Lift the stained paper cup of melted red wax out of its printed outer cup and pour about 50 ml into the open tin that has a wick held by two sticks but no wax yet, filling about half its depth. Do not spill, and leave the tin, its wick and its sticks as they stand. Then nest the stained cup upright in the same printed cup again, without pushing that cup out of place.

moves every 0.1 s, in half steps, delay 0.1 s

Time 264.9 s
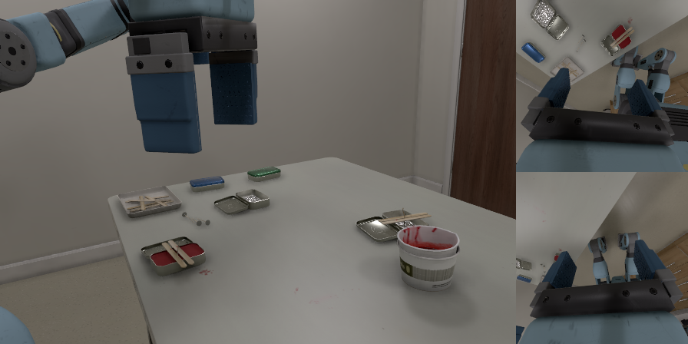C516 R489517327500600500466500406094e428488249 L467506440500600500466500406094e419473527

hold
L502500501
L508502503498500499500
L518504509496502500500
L529506514492502497500e504534505
L540510518490504496500e502540508
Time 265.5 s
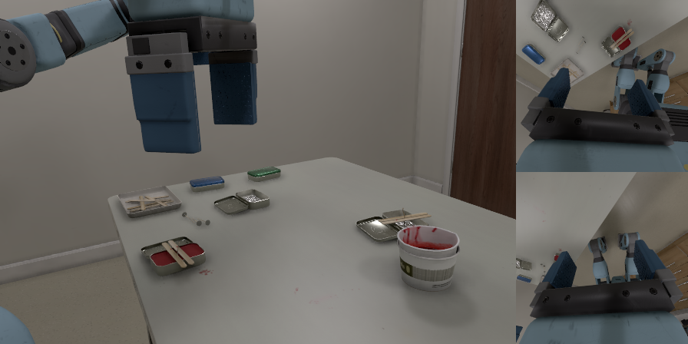C516 R489517327500600500466500406094e428488249 L470507441501600497465497406094e420477528

L553514522489506495500e507552507
L562522525487506494500e511562505
L571532526487508494500e518574502
L577540525487510494500
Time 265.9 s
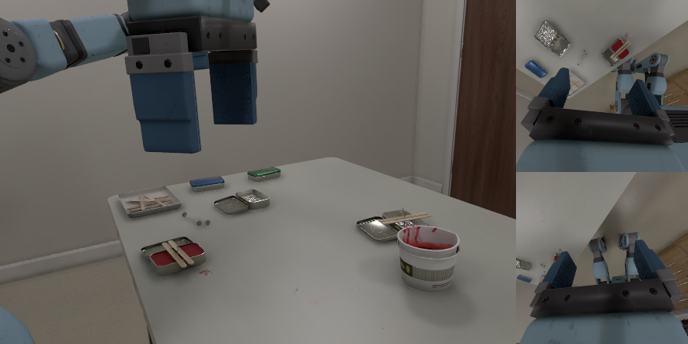C516 R489517327500600500466500406094e428488249 L484511446504599487460489409094e422491529

Re498500499 L583550519488512493500e531590489
L588560511489516491500e546606477
L593570500491520492500e551596468
L593578488494522494500e557588458
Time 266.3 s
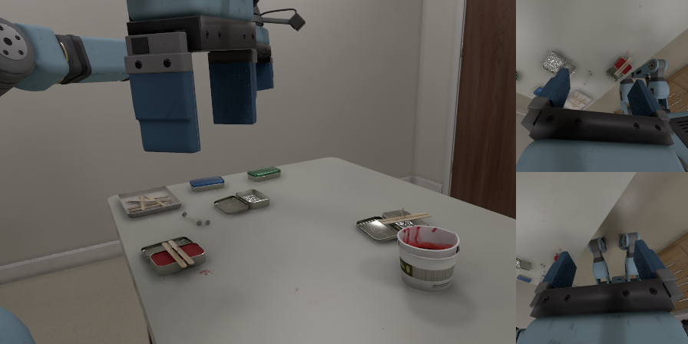C516 R489517327500600500466500406094e428488249 L503525449506597477449484416094e431511524

L592578471497526493500e563580450
L591580453503530492500e569572440
L588580440505532492500e577560428
L582574427508534491500e576550421
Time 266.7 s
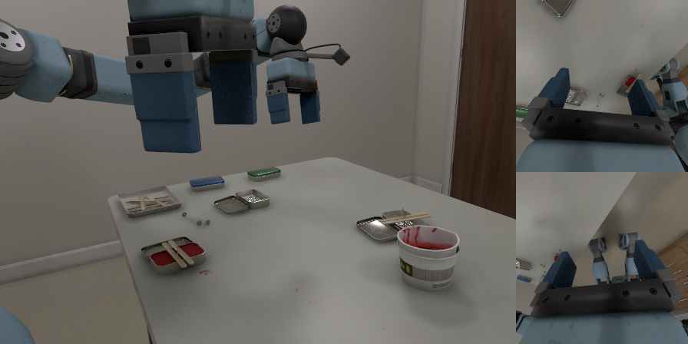C516 R489517327500600500466500406094e428488249 L523542440505597476431486429094e446527510

L577564416511536490500e577538416
L568554411514538490500e573526414
L562544409516538489500e569514414
L555534409518536490500e563502415
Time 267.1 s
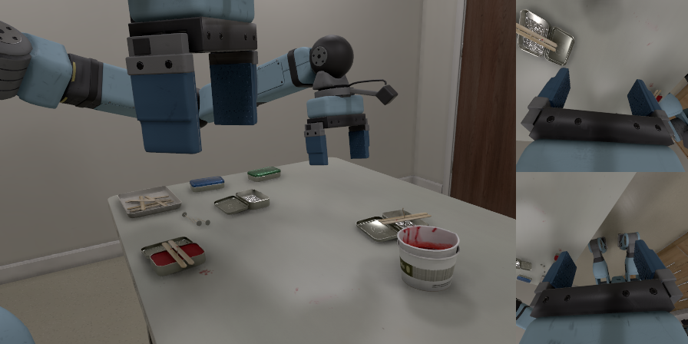C516 R489517327500600500466500406094e428488249 L537554423505598483414496448094e463534491

L547524414518534490500e556496419
L540514421519530488500e549490427
L533506433516526489500e540488437
L528502444515522491500e531488447
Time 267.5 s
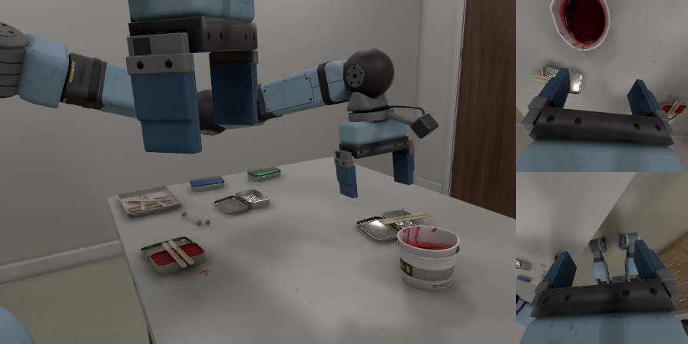C516 R489517327500600500466500406094e428488249 L548559403510599496404509474094e473532474

L521500456511518493500e523490456
L515498469508514495500e515492469
L509498482505508496500e509494482
hold
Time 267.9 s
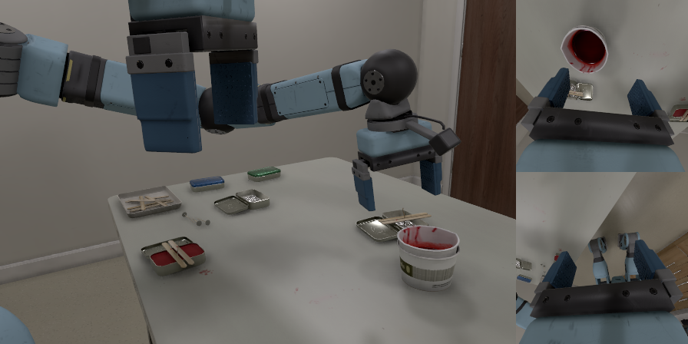C516 R489517327500600500466500406094e428488249 L551558395514599502402514485094e477530467

hold
hold
L500508500500500500460
L500518500500500500460
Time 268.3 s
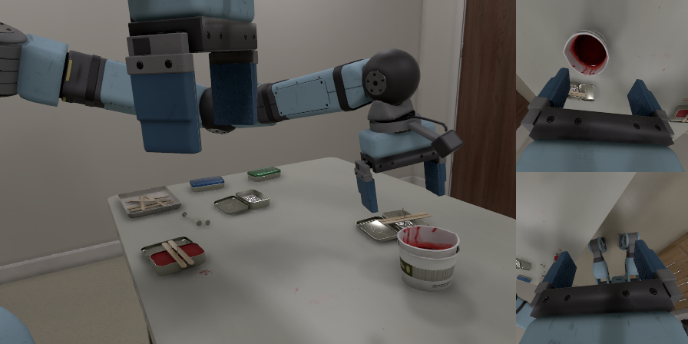C516 R489517327500600500466500406094e428488249 L551559395515599502402515485094e477530467

L500532500500500500460
L500540500500500500460
L500532500500500500470
L500518500
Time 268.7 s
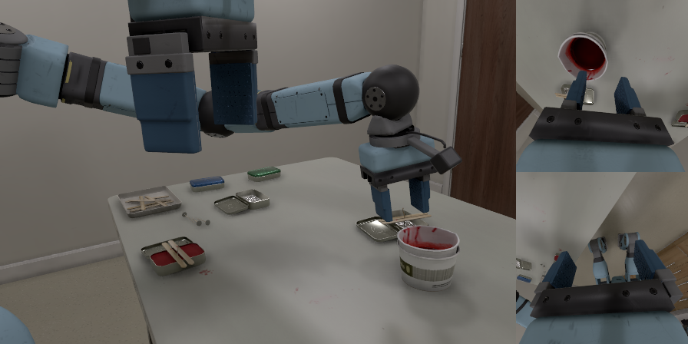C516 R489517327500600500466500406094e428488249 L551566395514599502402515485029e476533466

L500508500
L500504500
L500504500
hold
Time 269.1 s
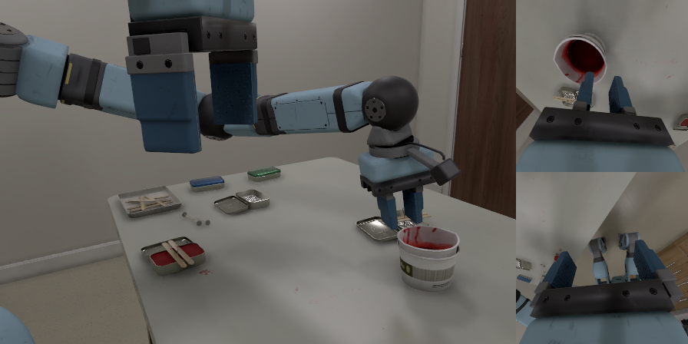C516 R489517327500600500466500406094e428488249 L551568395515599502402515485027e476534466

hold
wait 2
L503508499
L504518498
L506530499500498500500
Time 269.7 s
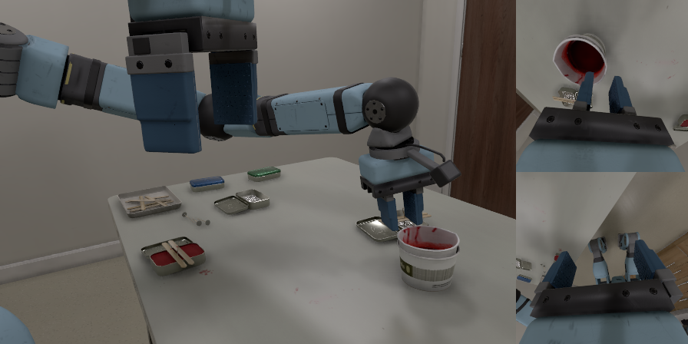C516 R489517327500600500466500406094e428488249 L552570395514599502402515485027e476534466

L506538499
L503532499
L500522500
L500510500
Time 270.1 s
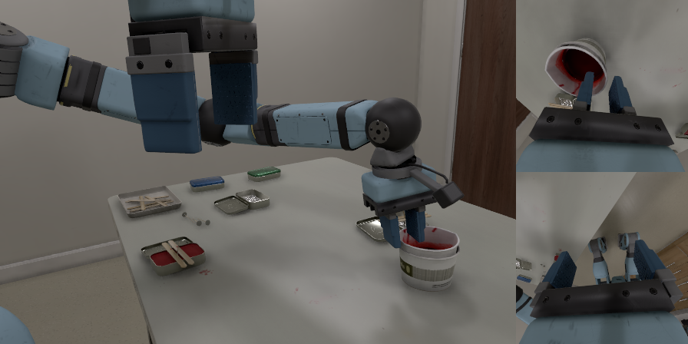C516 R489517327500600500466500406094e428488249 L552576395514599502402515484027e475537465

L500506500
hold
hold
L500500500500500500472
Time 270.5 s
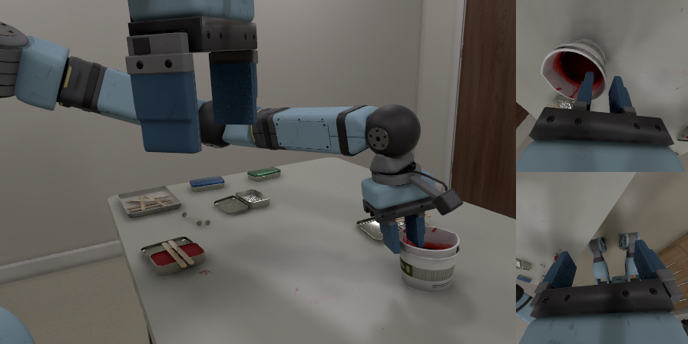C516 R489517327500600500466500406094e428488249 L552577395515599502402515484027e475537465

hold
hold
hold
hold
hold
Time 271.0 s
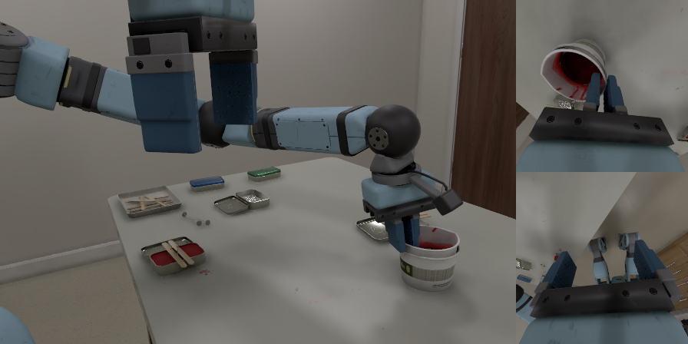C516 R489517327500600500466500406094e428488249 L552577395515599502402515484010e475537465

hold
hold
L500494500
L500488500
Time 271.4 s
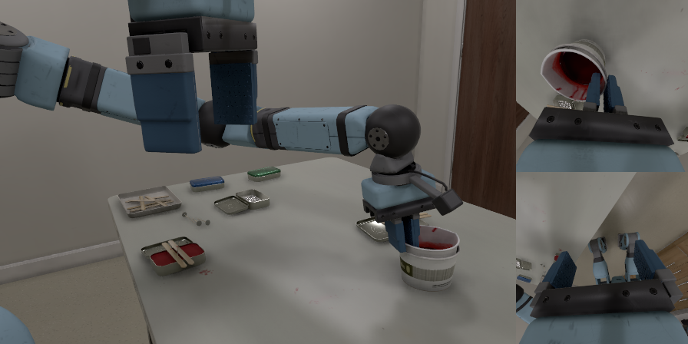C516 R489517327500600500466500406094e428488249 L552577395514599502402515484010e475537465

L500478500
L500468500
L500456500
L500452500
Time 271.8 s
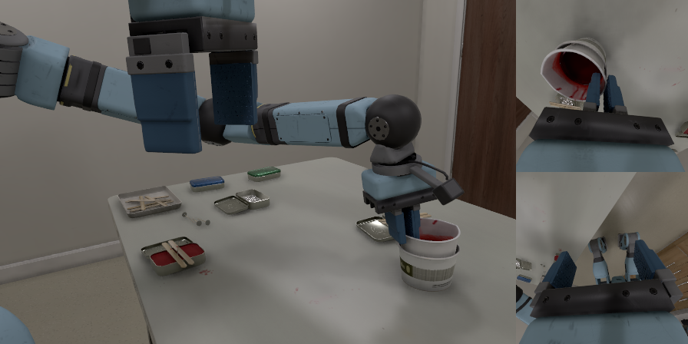C516 R489517327500600500466500406094e428488249 L552570395515599502402515484010e476535465

L500458500
L501464498
L501476498
L500486500
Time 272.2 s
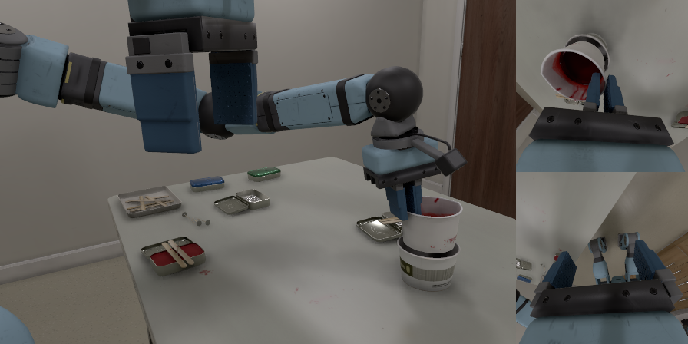C516 R489517327500600500466500406094e428488249 L552562395514599502402515484010e477532465

hold
L500496500
hold
hold
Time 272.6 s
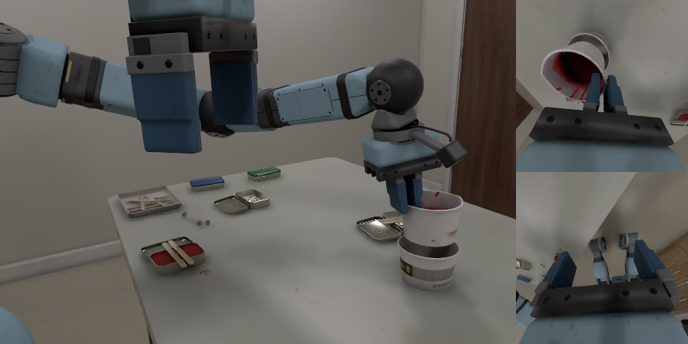C516 R489517327500600500466500406094e428488249 L552561395514599502402515484010e477532465

hold
L500498500500496500500
L502496501500492500500
L505496503501486498500e503494499
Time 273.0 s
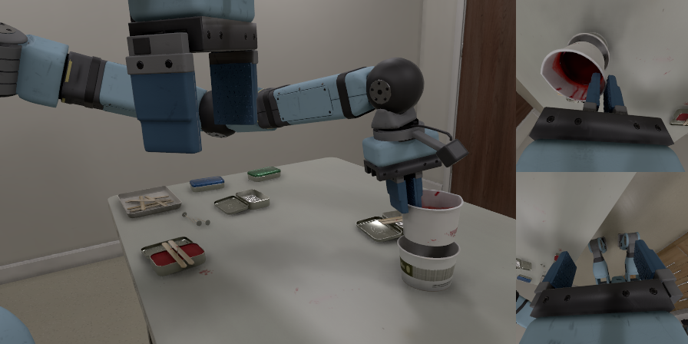C516 R489517327500600500466500406094e428488249 L552561395514599502403514482010e477532465

L506496506501478498500
L508494510500470500500
L511496512500464500500
L515496517499458502500
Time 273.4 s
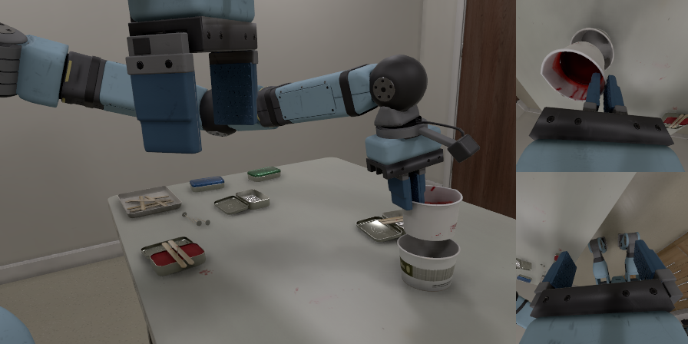C516 R489517327500600500466500406094e428488249 L554560397514599505408515464010e478531464

L518498521498450503500
L521498523495448504500
L524496525492448509500
L525496528487448513500
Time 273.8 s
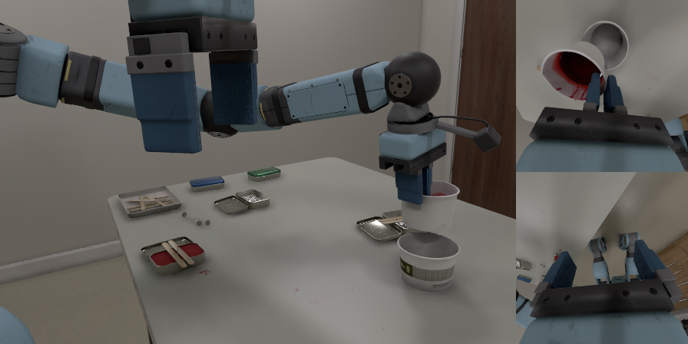C516 R489517327500600500466500406094e428488249 L559560401508599507428510432010e479531460

L525498528483450513500
L526500530479452510500e500498500
L527500532476452511500e499498502
L526502533473454509500e498504506
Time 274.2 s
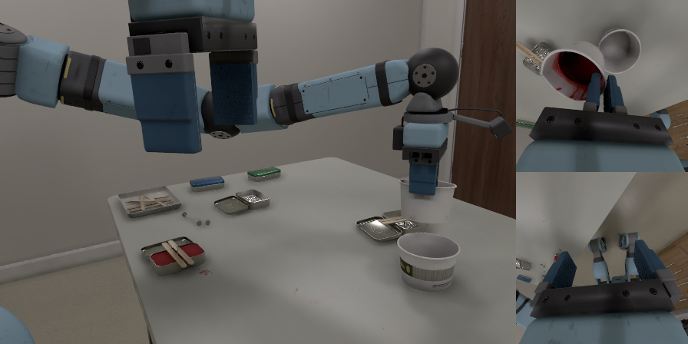C516 R489517327500600500466500406094e428488249 L564559408497600493459493409010e480531459

L525506532471458508500e493508512
L524508534472464506500
L518510531475472503500
L514510526478478501500
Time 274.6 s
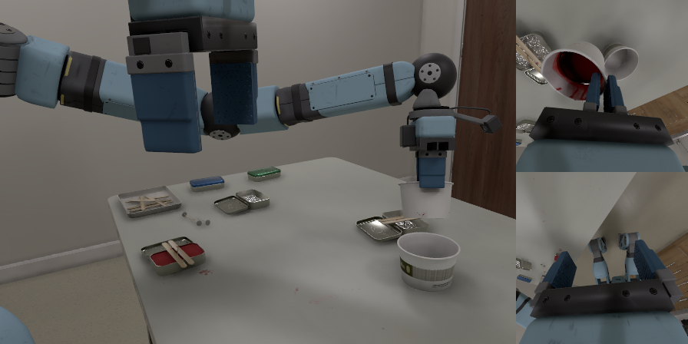C516 R489517327500600500466500406094e428488249 L570561415497596471489471405010e478533462

L512510522483482501500
L509508513488490500500
L503504507494496498500
L501502503497498501500
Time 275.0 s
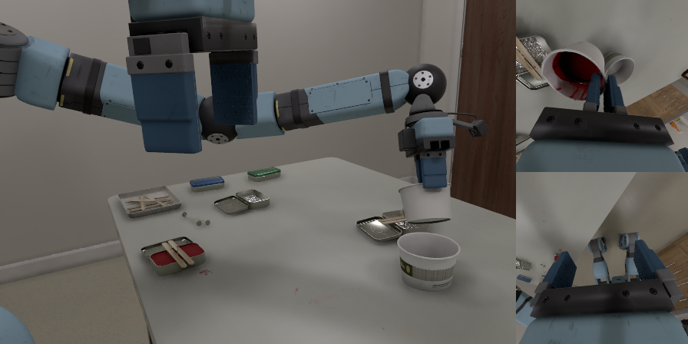C516 R489517327500600500466500406094e428488249 L572563419500592460499460408010e476535464

hold
L500500500
hold
hold
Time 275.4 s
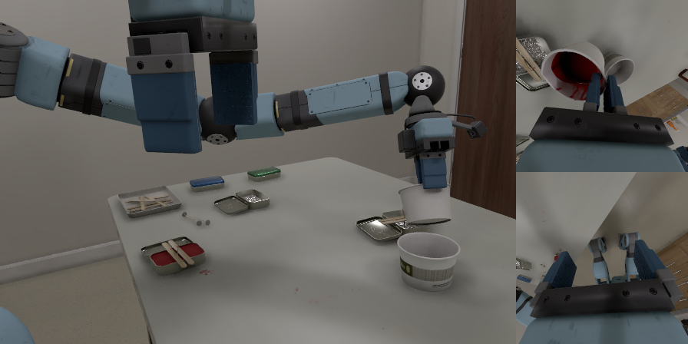C516 R489517327500600500466500406094e428488249 L572563419500591459500459409010e477535464

hold
hold
hold
hold
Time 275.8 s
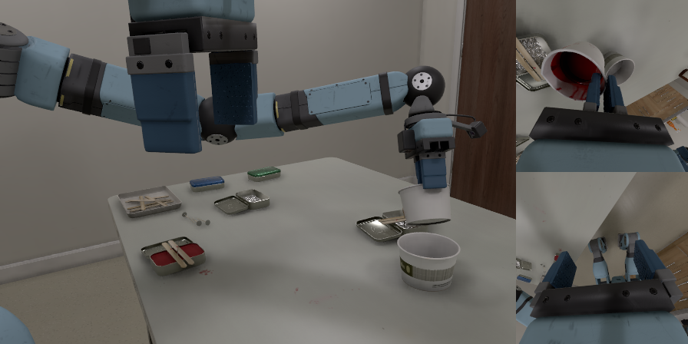C516 R489517327500600500466500406094e428488249 L572563419500591459500459409010e477535464

hold
L501504503494500498500
L500508507488500500500
L501520513483500501500
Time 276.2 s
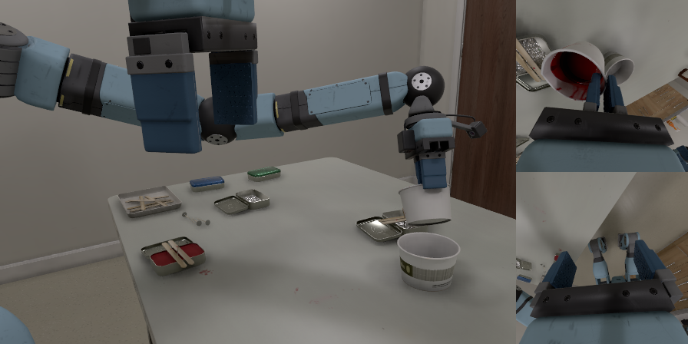C516 R489517327500600500466500406094e428488249 L572564420500590456500456410010e476536464

L502528515479500499500
L500524514481500500500
L500512512484500499500
L498504506488500500500
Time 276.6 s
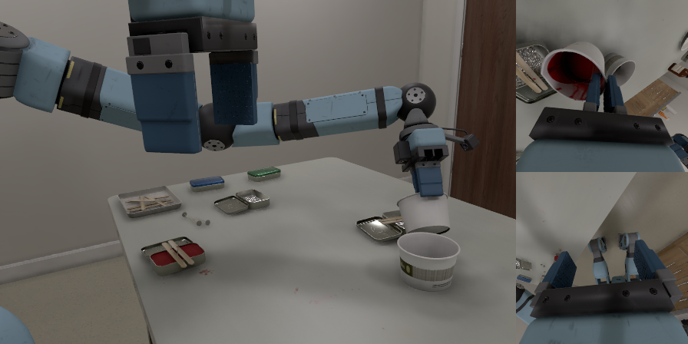C516 R489517327500600500466500406094e428488249 L573569423500583444500444417010e474539465

L498500506491500499500
L500498504493500500500
L500498504493500500500
L501498503493500500500
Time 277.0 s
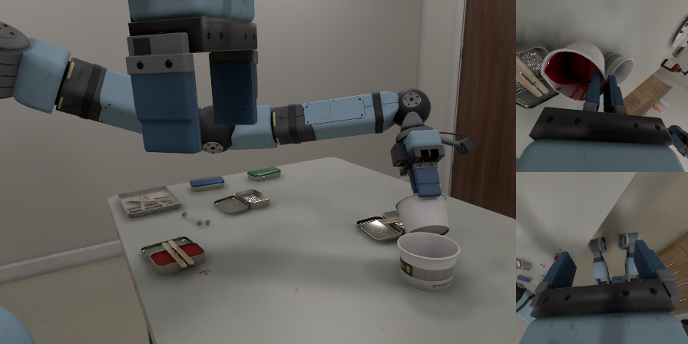C516 R489517327500600500466500406094e428488249 L572569424500578437500437422010e473540466

L501498503493500500500
L500498504493500500500
L500498504491500499500
L500498504491500499500
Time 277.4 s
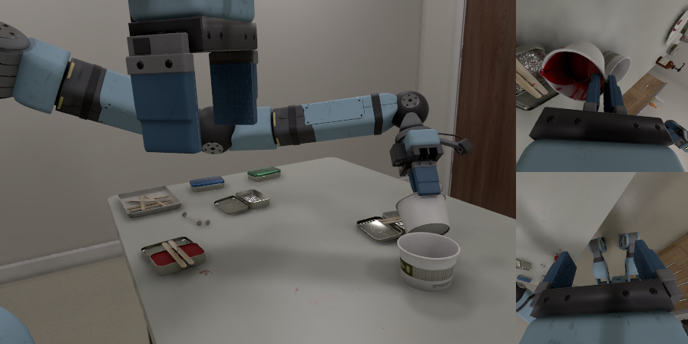C516 R489517327500600500466500406094e428488249 L572568425500574433500433426010e473541466

L500498504493500500500
L500496504493500500500
L501494503493500500500
L500494504493500500500
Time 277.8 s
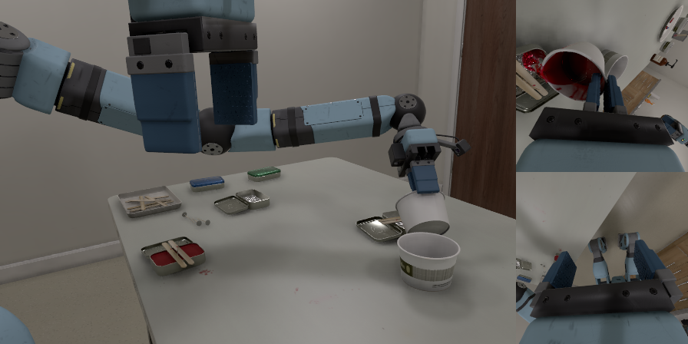C516 R489517327500600500466500406094e428488249 L572568426500570428500428430010e473541466

L500496504493500500500
L500498504493500500500
L500496504493500500500
L500496504491500499500
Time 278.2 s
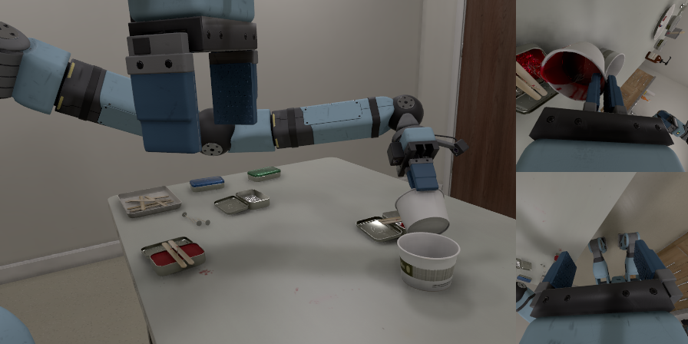C516 R489517327500600500466500406094e428488249 L572567427500566425500425434010e472542466

L500496504491500499500
L501496503493500500500
L501496503493500500500
L500496504493500500500
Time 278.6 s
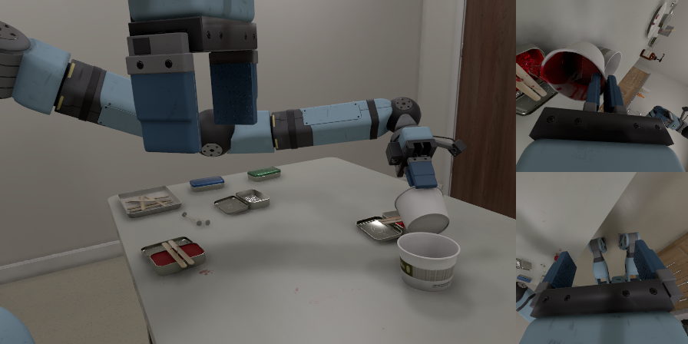C516 R489517327500600500466500406094e428488249 L572566427500561421500421439010e472542466

L500498504494500501500
L501498503497500501500
hold
hold
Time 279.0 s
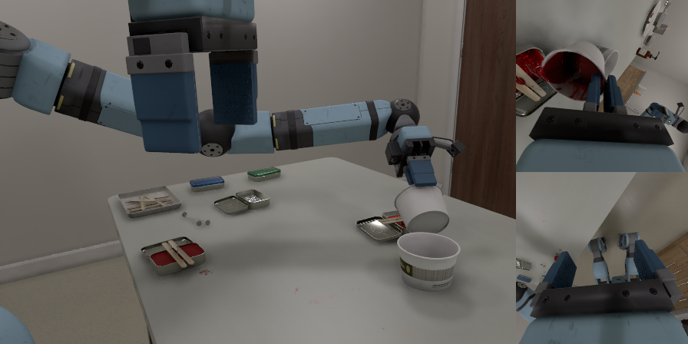C516 R489517327500600500466500406094e428488249 L572566428500559419500419441010e472542466

hold
hold
hold
hold
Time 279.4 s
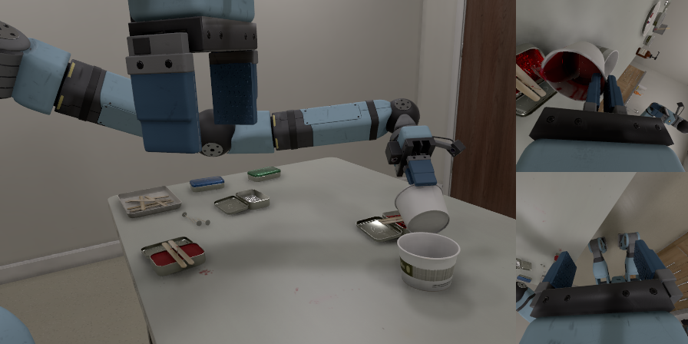C516 R489517327500600500466500406094e428488249 L572566428500559419500419441010e472542466

hold
hold
hold
hold
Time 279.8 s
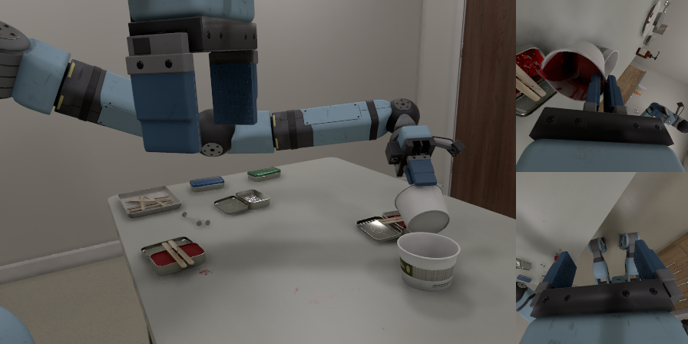C516 R489517327500600500466500406094e428488249 L572566428500559419500419441010e472542466

hold
hold
hold
hold
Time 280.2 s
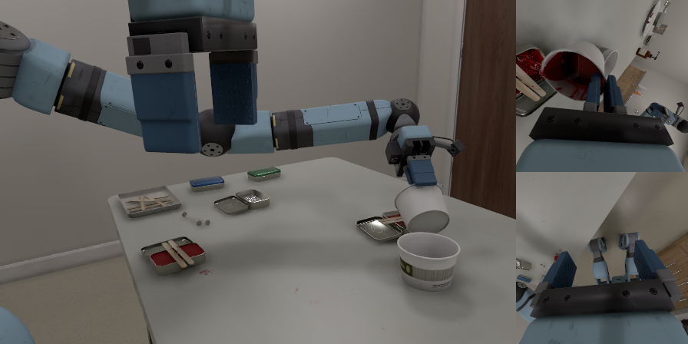C516 R489517327500600500466500406094e428488249 L572566428500559419500419441010e472542466

hold
hold
hold
hold
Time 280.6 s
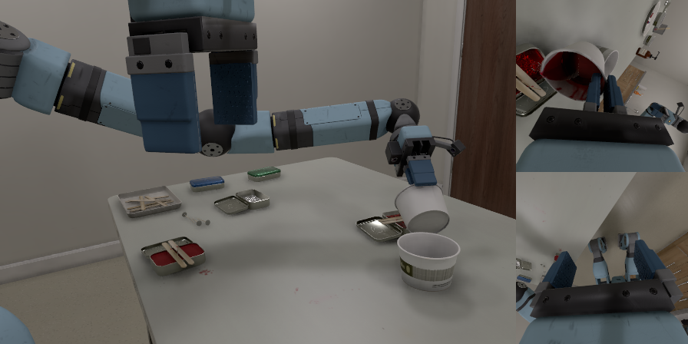C516 R489517327500600500466500406094e428488249 L572566428500559419500419441010e472542466

hold
hold
hold
hold
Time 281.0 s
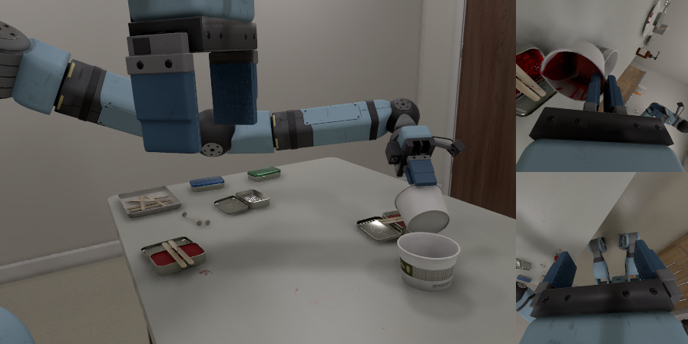C516 R489517327500600500466500406094e428488249 L572566428500559419500419441010e472542466

hold
hold
hold
hold
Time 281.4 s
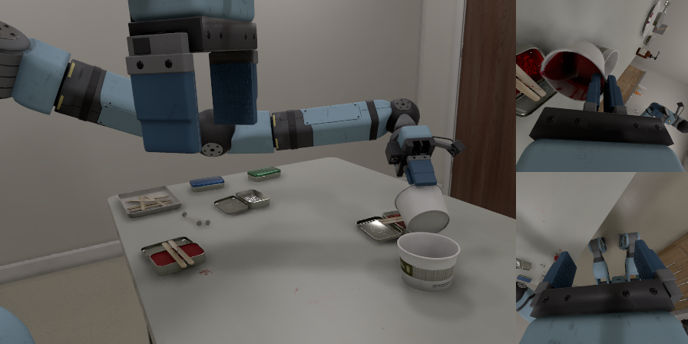C516 R489517327500600500466500406094e428488249 L572566428500559419500419441010e472542466

hold
hold
hold
hold
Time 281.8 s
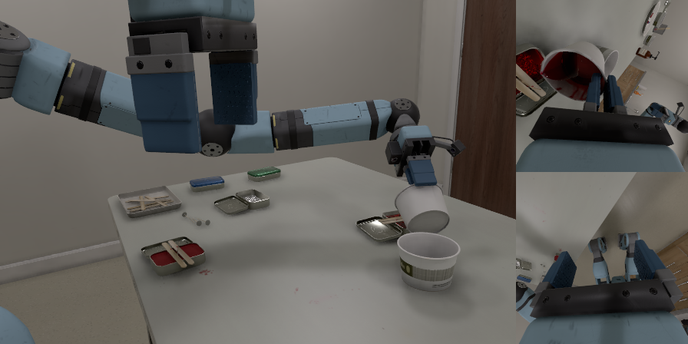C516 R489517327500600500466500406094e428488249 L572566428500559419500419441010e472542466

hold
hold
hold
hold
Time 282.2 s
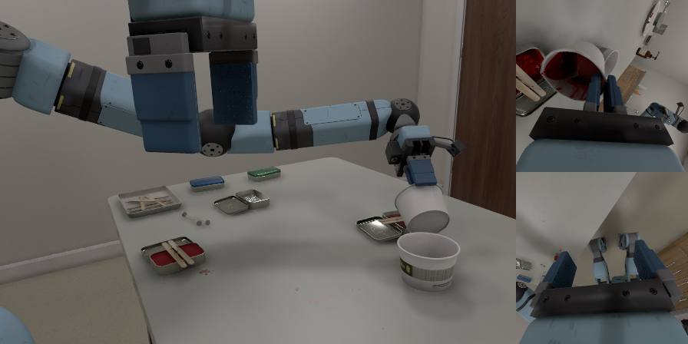C516 R489517327500600500466500406094e428488249 L572566428500559419500419441010e472542466

hold
hold
hold
hold
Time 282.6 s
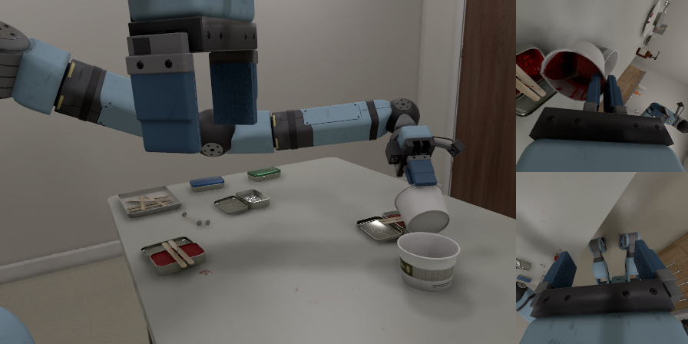C516 R489517327500600500466500406094e428488249 L572566428500559419500419441010e472542466

L499502497504500500500
L500504493510500499500
L500508488517500499500
L500512486526500500500
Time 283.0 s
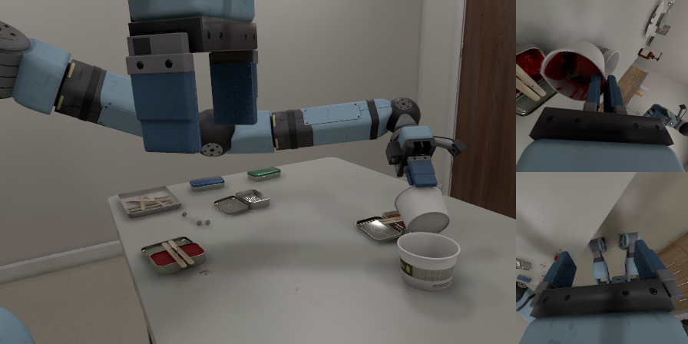C516 R489517327500600500466500406094e428488249 L572567427500565424500424435010e472542466

L500512481538500500500
L501506477545500500500
L496480465552504500500
L492456457557512500500e527454479
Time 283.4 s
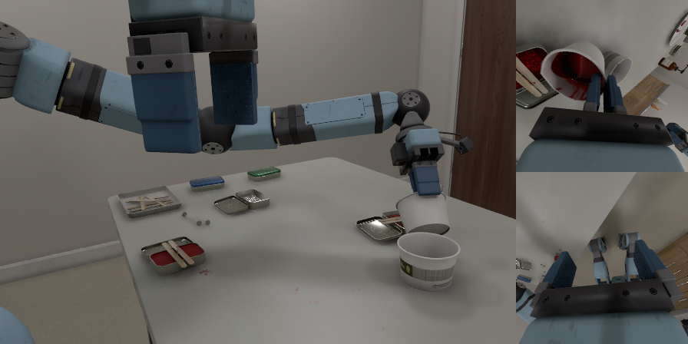C516 R489517327500600500466500406094e428488249 L572567421500586449499449414010e475538464

L482456453552526497500e527454477
L475472453545538496500
L472486458540546492500
L471492460534550491500
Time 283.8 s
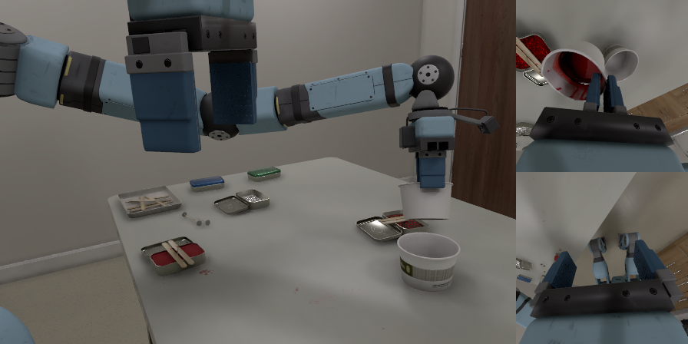C516 R489517327500600500466500406094e428488249 L567560411496599485472484405010e479531460

L470496462529552488500
L470500465526552486500
L470502469520554487500
L472502470517558487500
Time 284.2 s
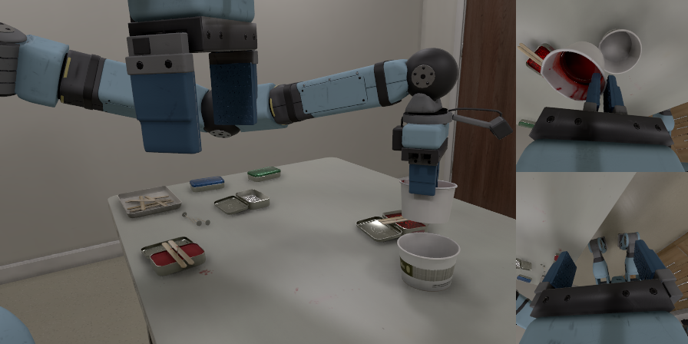C516 R489517327500600500466500406094e428488249 L561560404503600504440505420010e479531460

L475502472512558489500
L477504473507558493500
L479506477502554497500e497496517
L483506482500548500500
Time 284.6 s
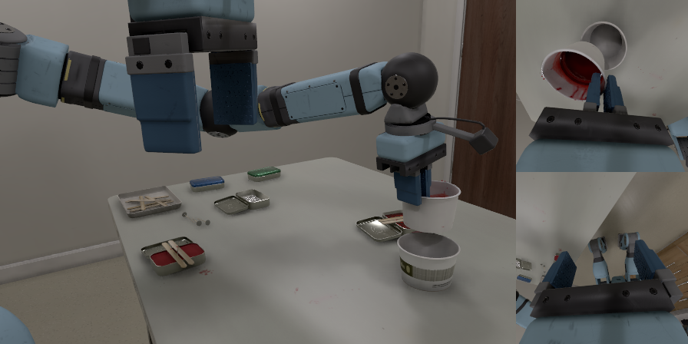C516 R489517327500600500466500406094e428488249 L555561397514599507410516459010e478531464

L487504487500540500500
L490506489500532500500
L494506494499520502500
L497504498500510500500
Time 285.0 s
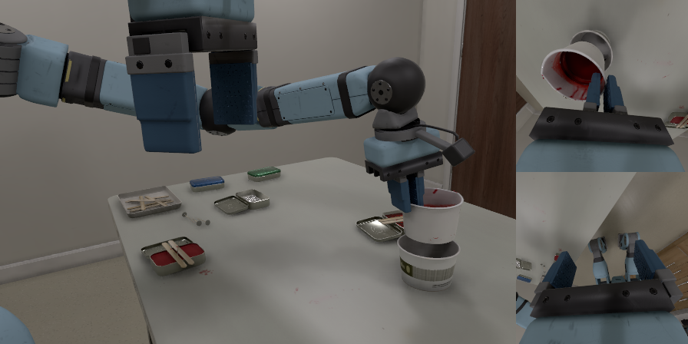C516 R489517327500600500466500406094e428488249 L553562395515599503403516481010e477531465

L500502500500504500500
L500500500500502500500
hold
L500500500
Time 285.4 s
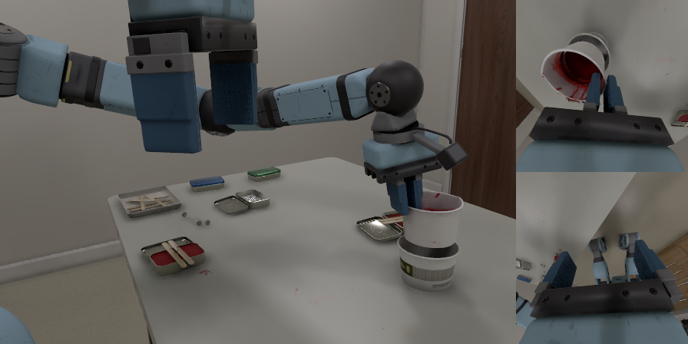C516 R489517327500600500466500406094e428488249 L553562395515599503402516485010e477531466

hold
hold
L500504500
L500512500
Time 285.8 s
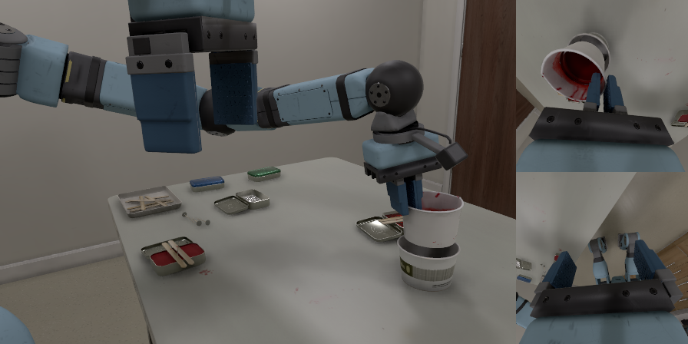C516 R489517327500600500466500406094e428488249 L553562395515599503402516485010e477531466

L500522500498500499500
L500532500
L500540500
L500546500
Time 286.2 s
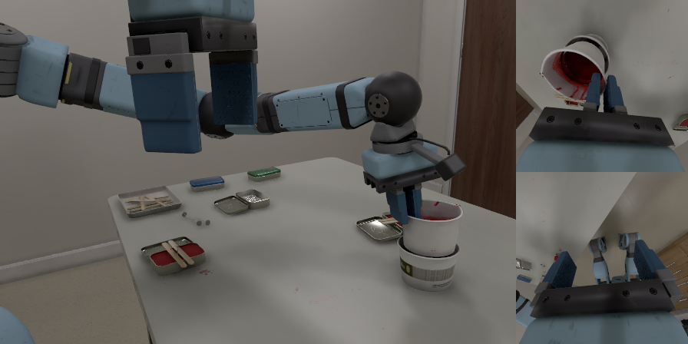C516 R489517327500600500466500406094e428488249 L553569395516599502402516484010e476534466

L500540500
L500530500
L500520500
L500512500
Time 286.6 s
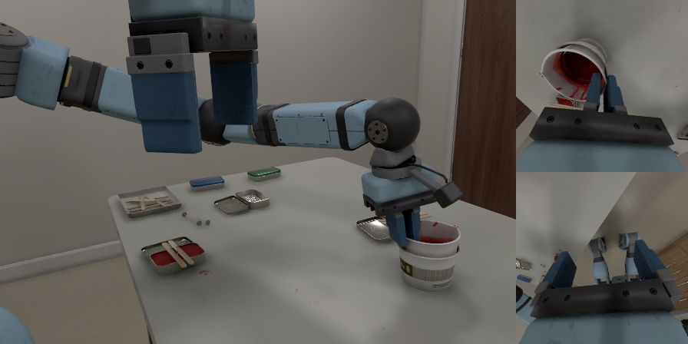C516 R489517327500600500466500406094e428488249 L553577395516599502402516484010e475537465

hold
hold
hold
L500500500500500500518
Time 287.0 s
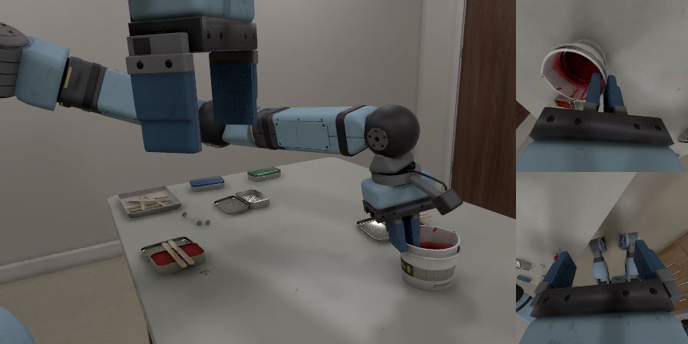C516 R489517327500600500466500406094e428488249 L553577395516599502402516484010e475537465

hold
hold
hold
hold
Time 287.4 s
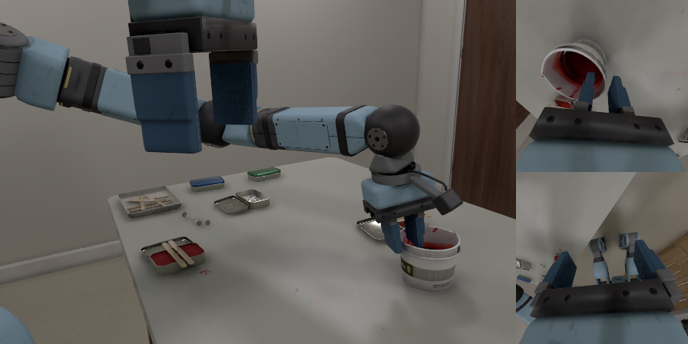C516 R489517327500600500466500406094e428488249 L553577395516599502402516484028e475537465

hold
L500496500
L500490500
L500478500
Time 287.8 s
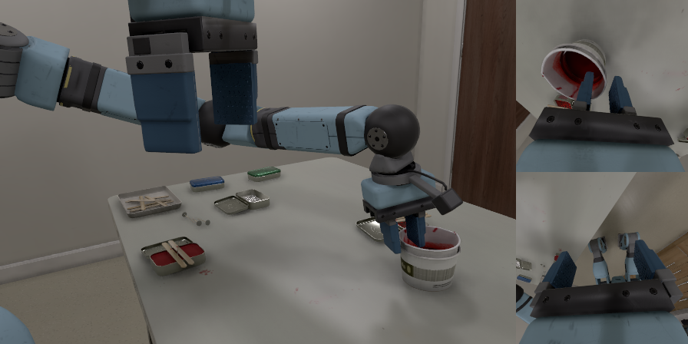C516 R489517327500600500466500406094e428488249 L553576395516599502402516484028e475537465

L497462501
L492446502499500502540
L486432503500500504540
L479426503500500507540
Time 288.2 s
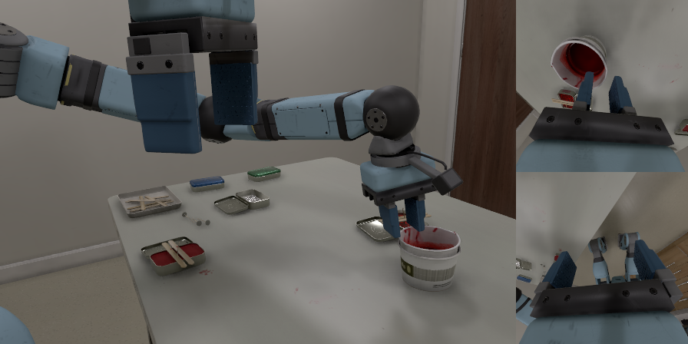C516 R489517327500600500466500406094e428488249 L551565395514599502402514484038e476533467

L472426503499500513540e508468510
L468436506498500515534
L471448505498500511500
L478464505500500507500
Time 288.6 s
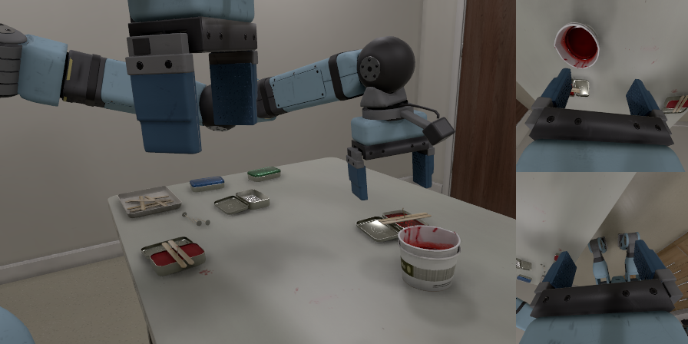C516 R489517327500600500466500406094e428488249 L545552396506600501401506484094e477528469

L485478505
L492490502
hold
hold
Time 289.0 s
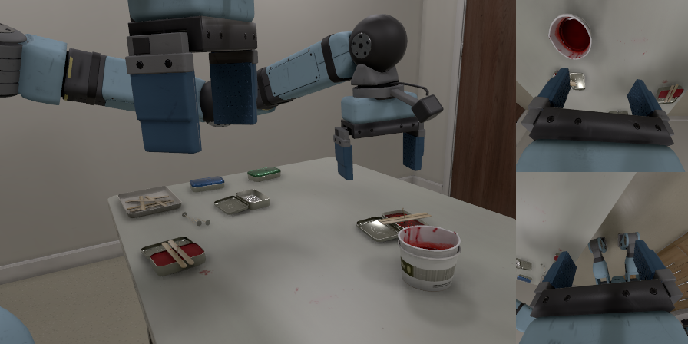C516 R489517327500600500466500406094e428488249 L542547397504600501401504484094e477527470

L500500500
hold
hold
hold
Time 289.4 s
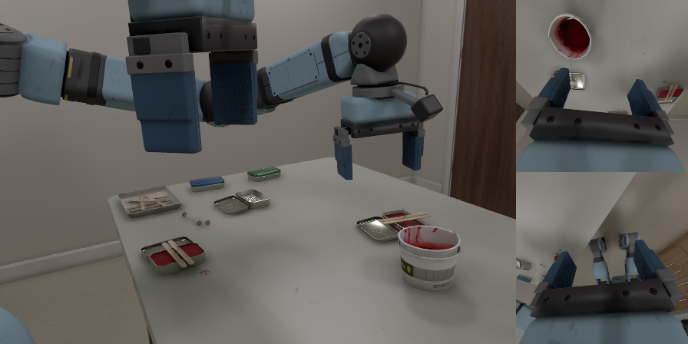C516 R489517327500600500466500406094e428488249 L542547397504600501401504484094e477527470

hold
hold
hold
hold
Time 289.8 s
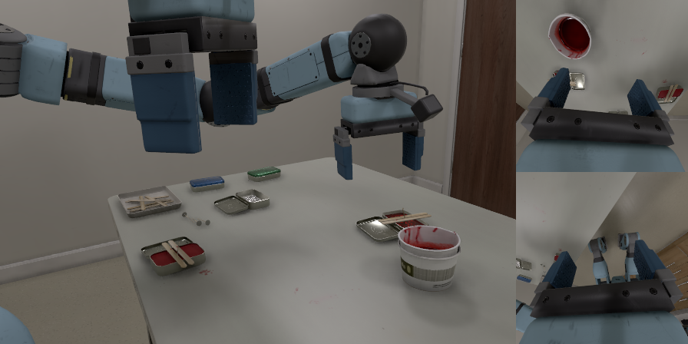C516 R489517327500600500466500406094e428488249 L542547397504600501401504484094e477527470

hold
hold
hold
hold
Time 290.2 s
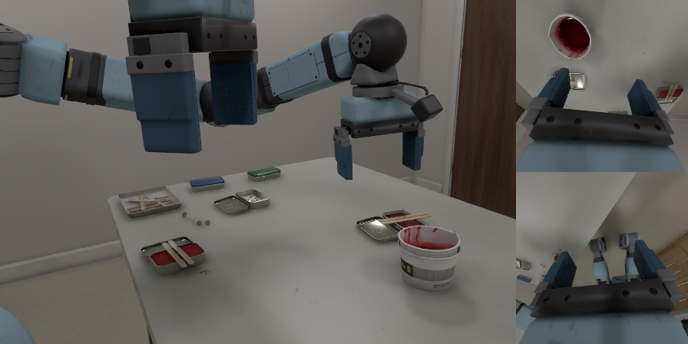C516 R489517327500600500466500406094e428488249 L542547397504600501401504484094e477527470

hold
hold
hold
hold
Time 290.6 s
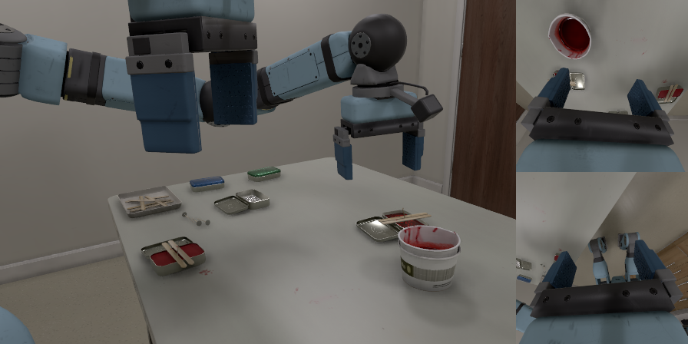C516 R489517327500600500466500406094e428488249 L542547397504600501401504484094e477527470

done
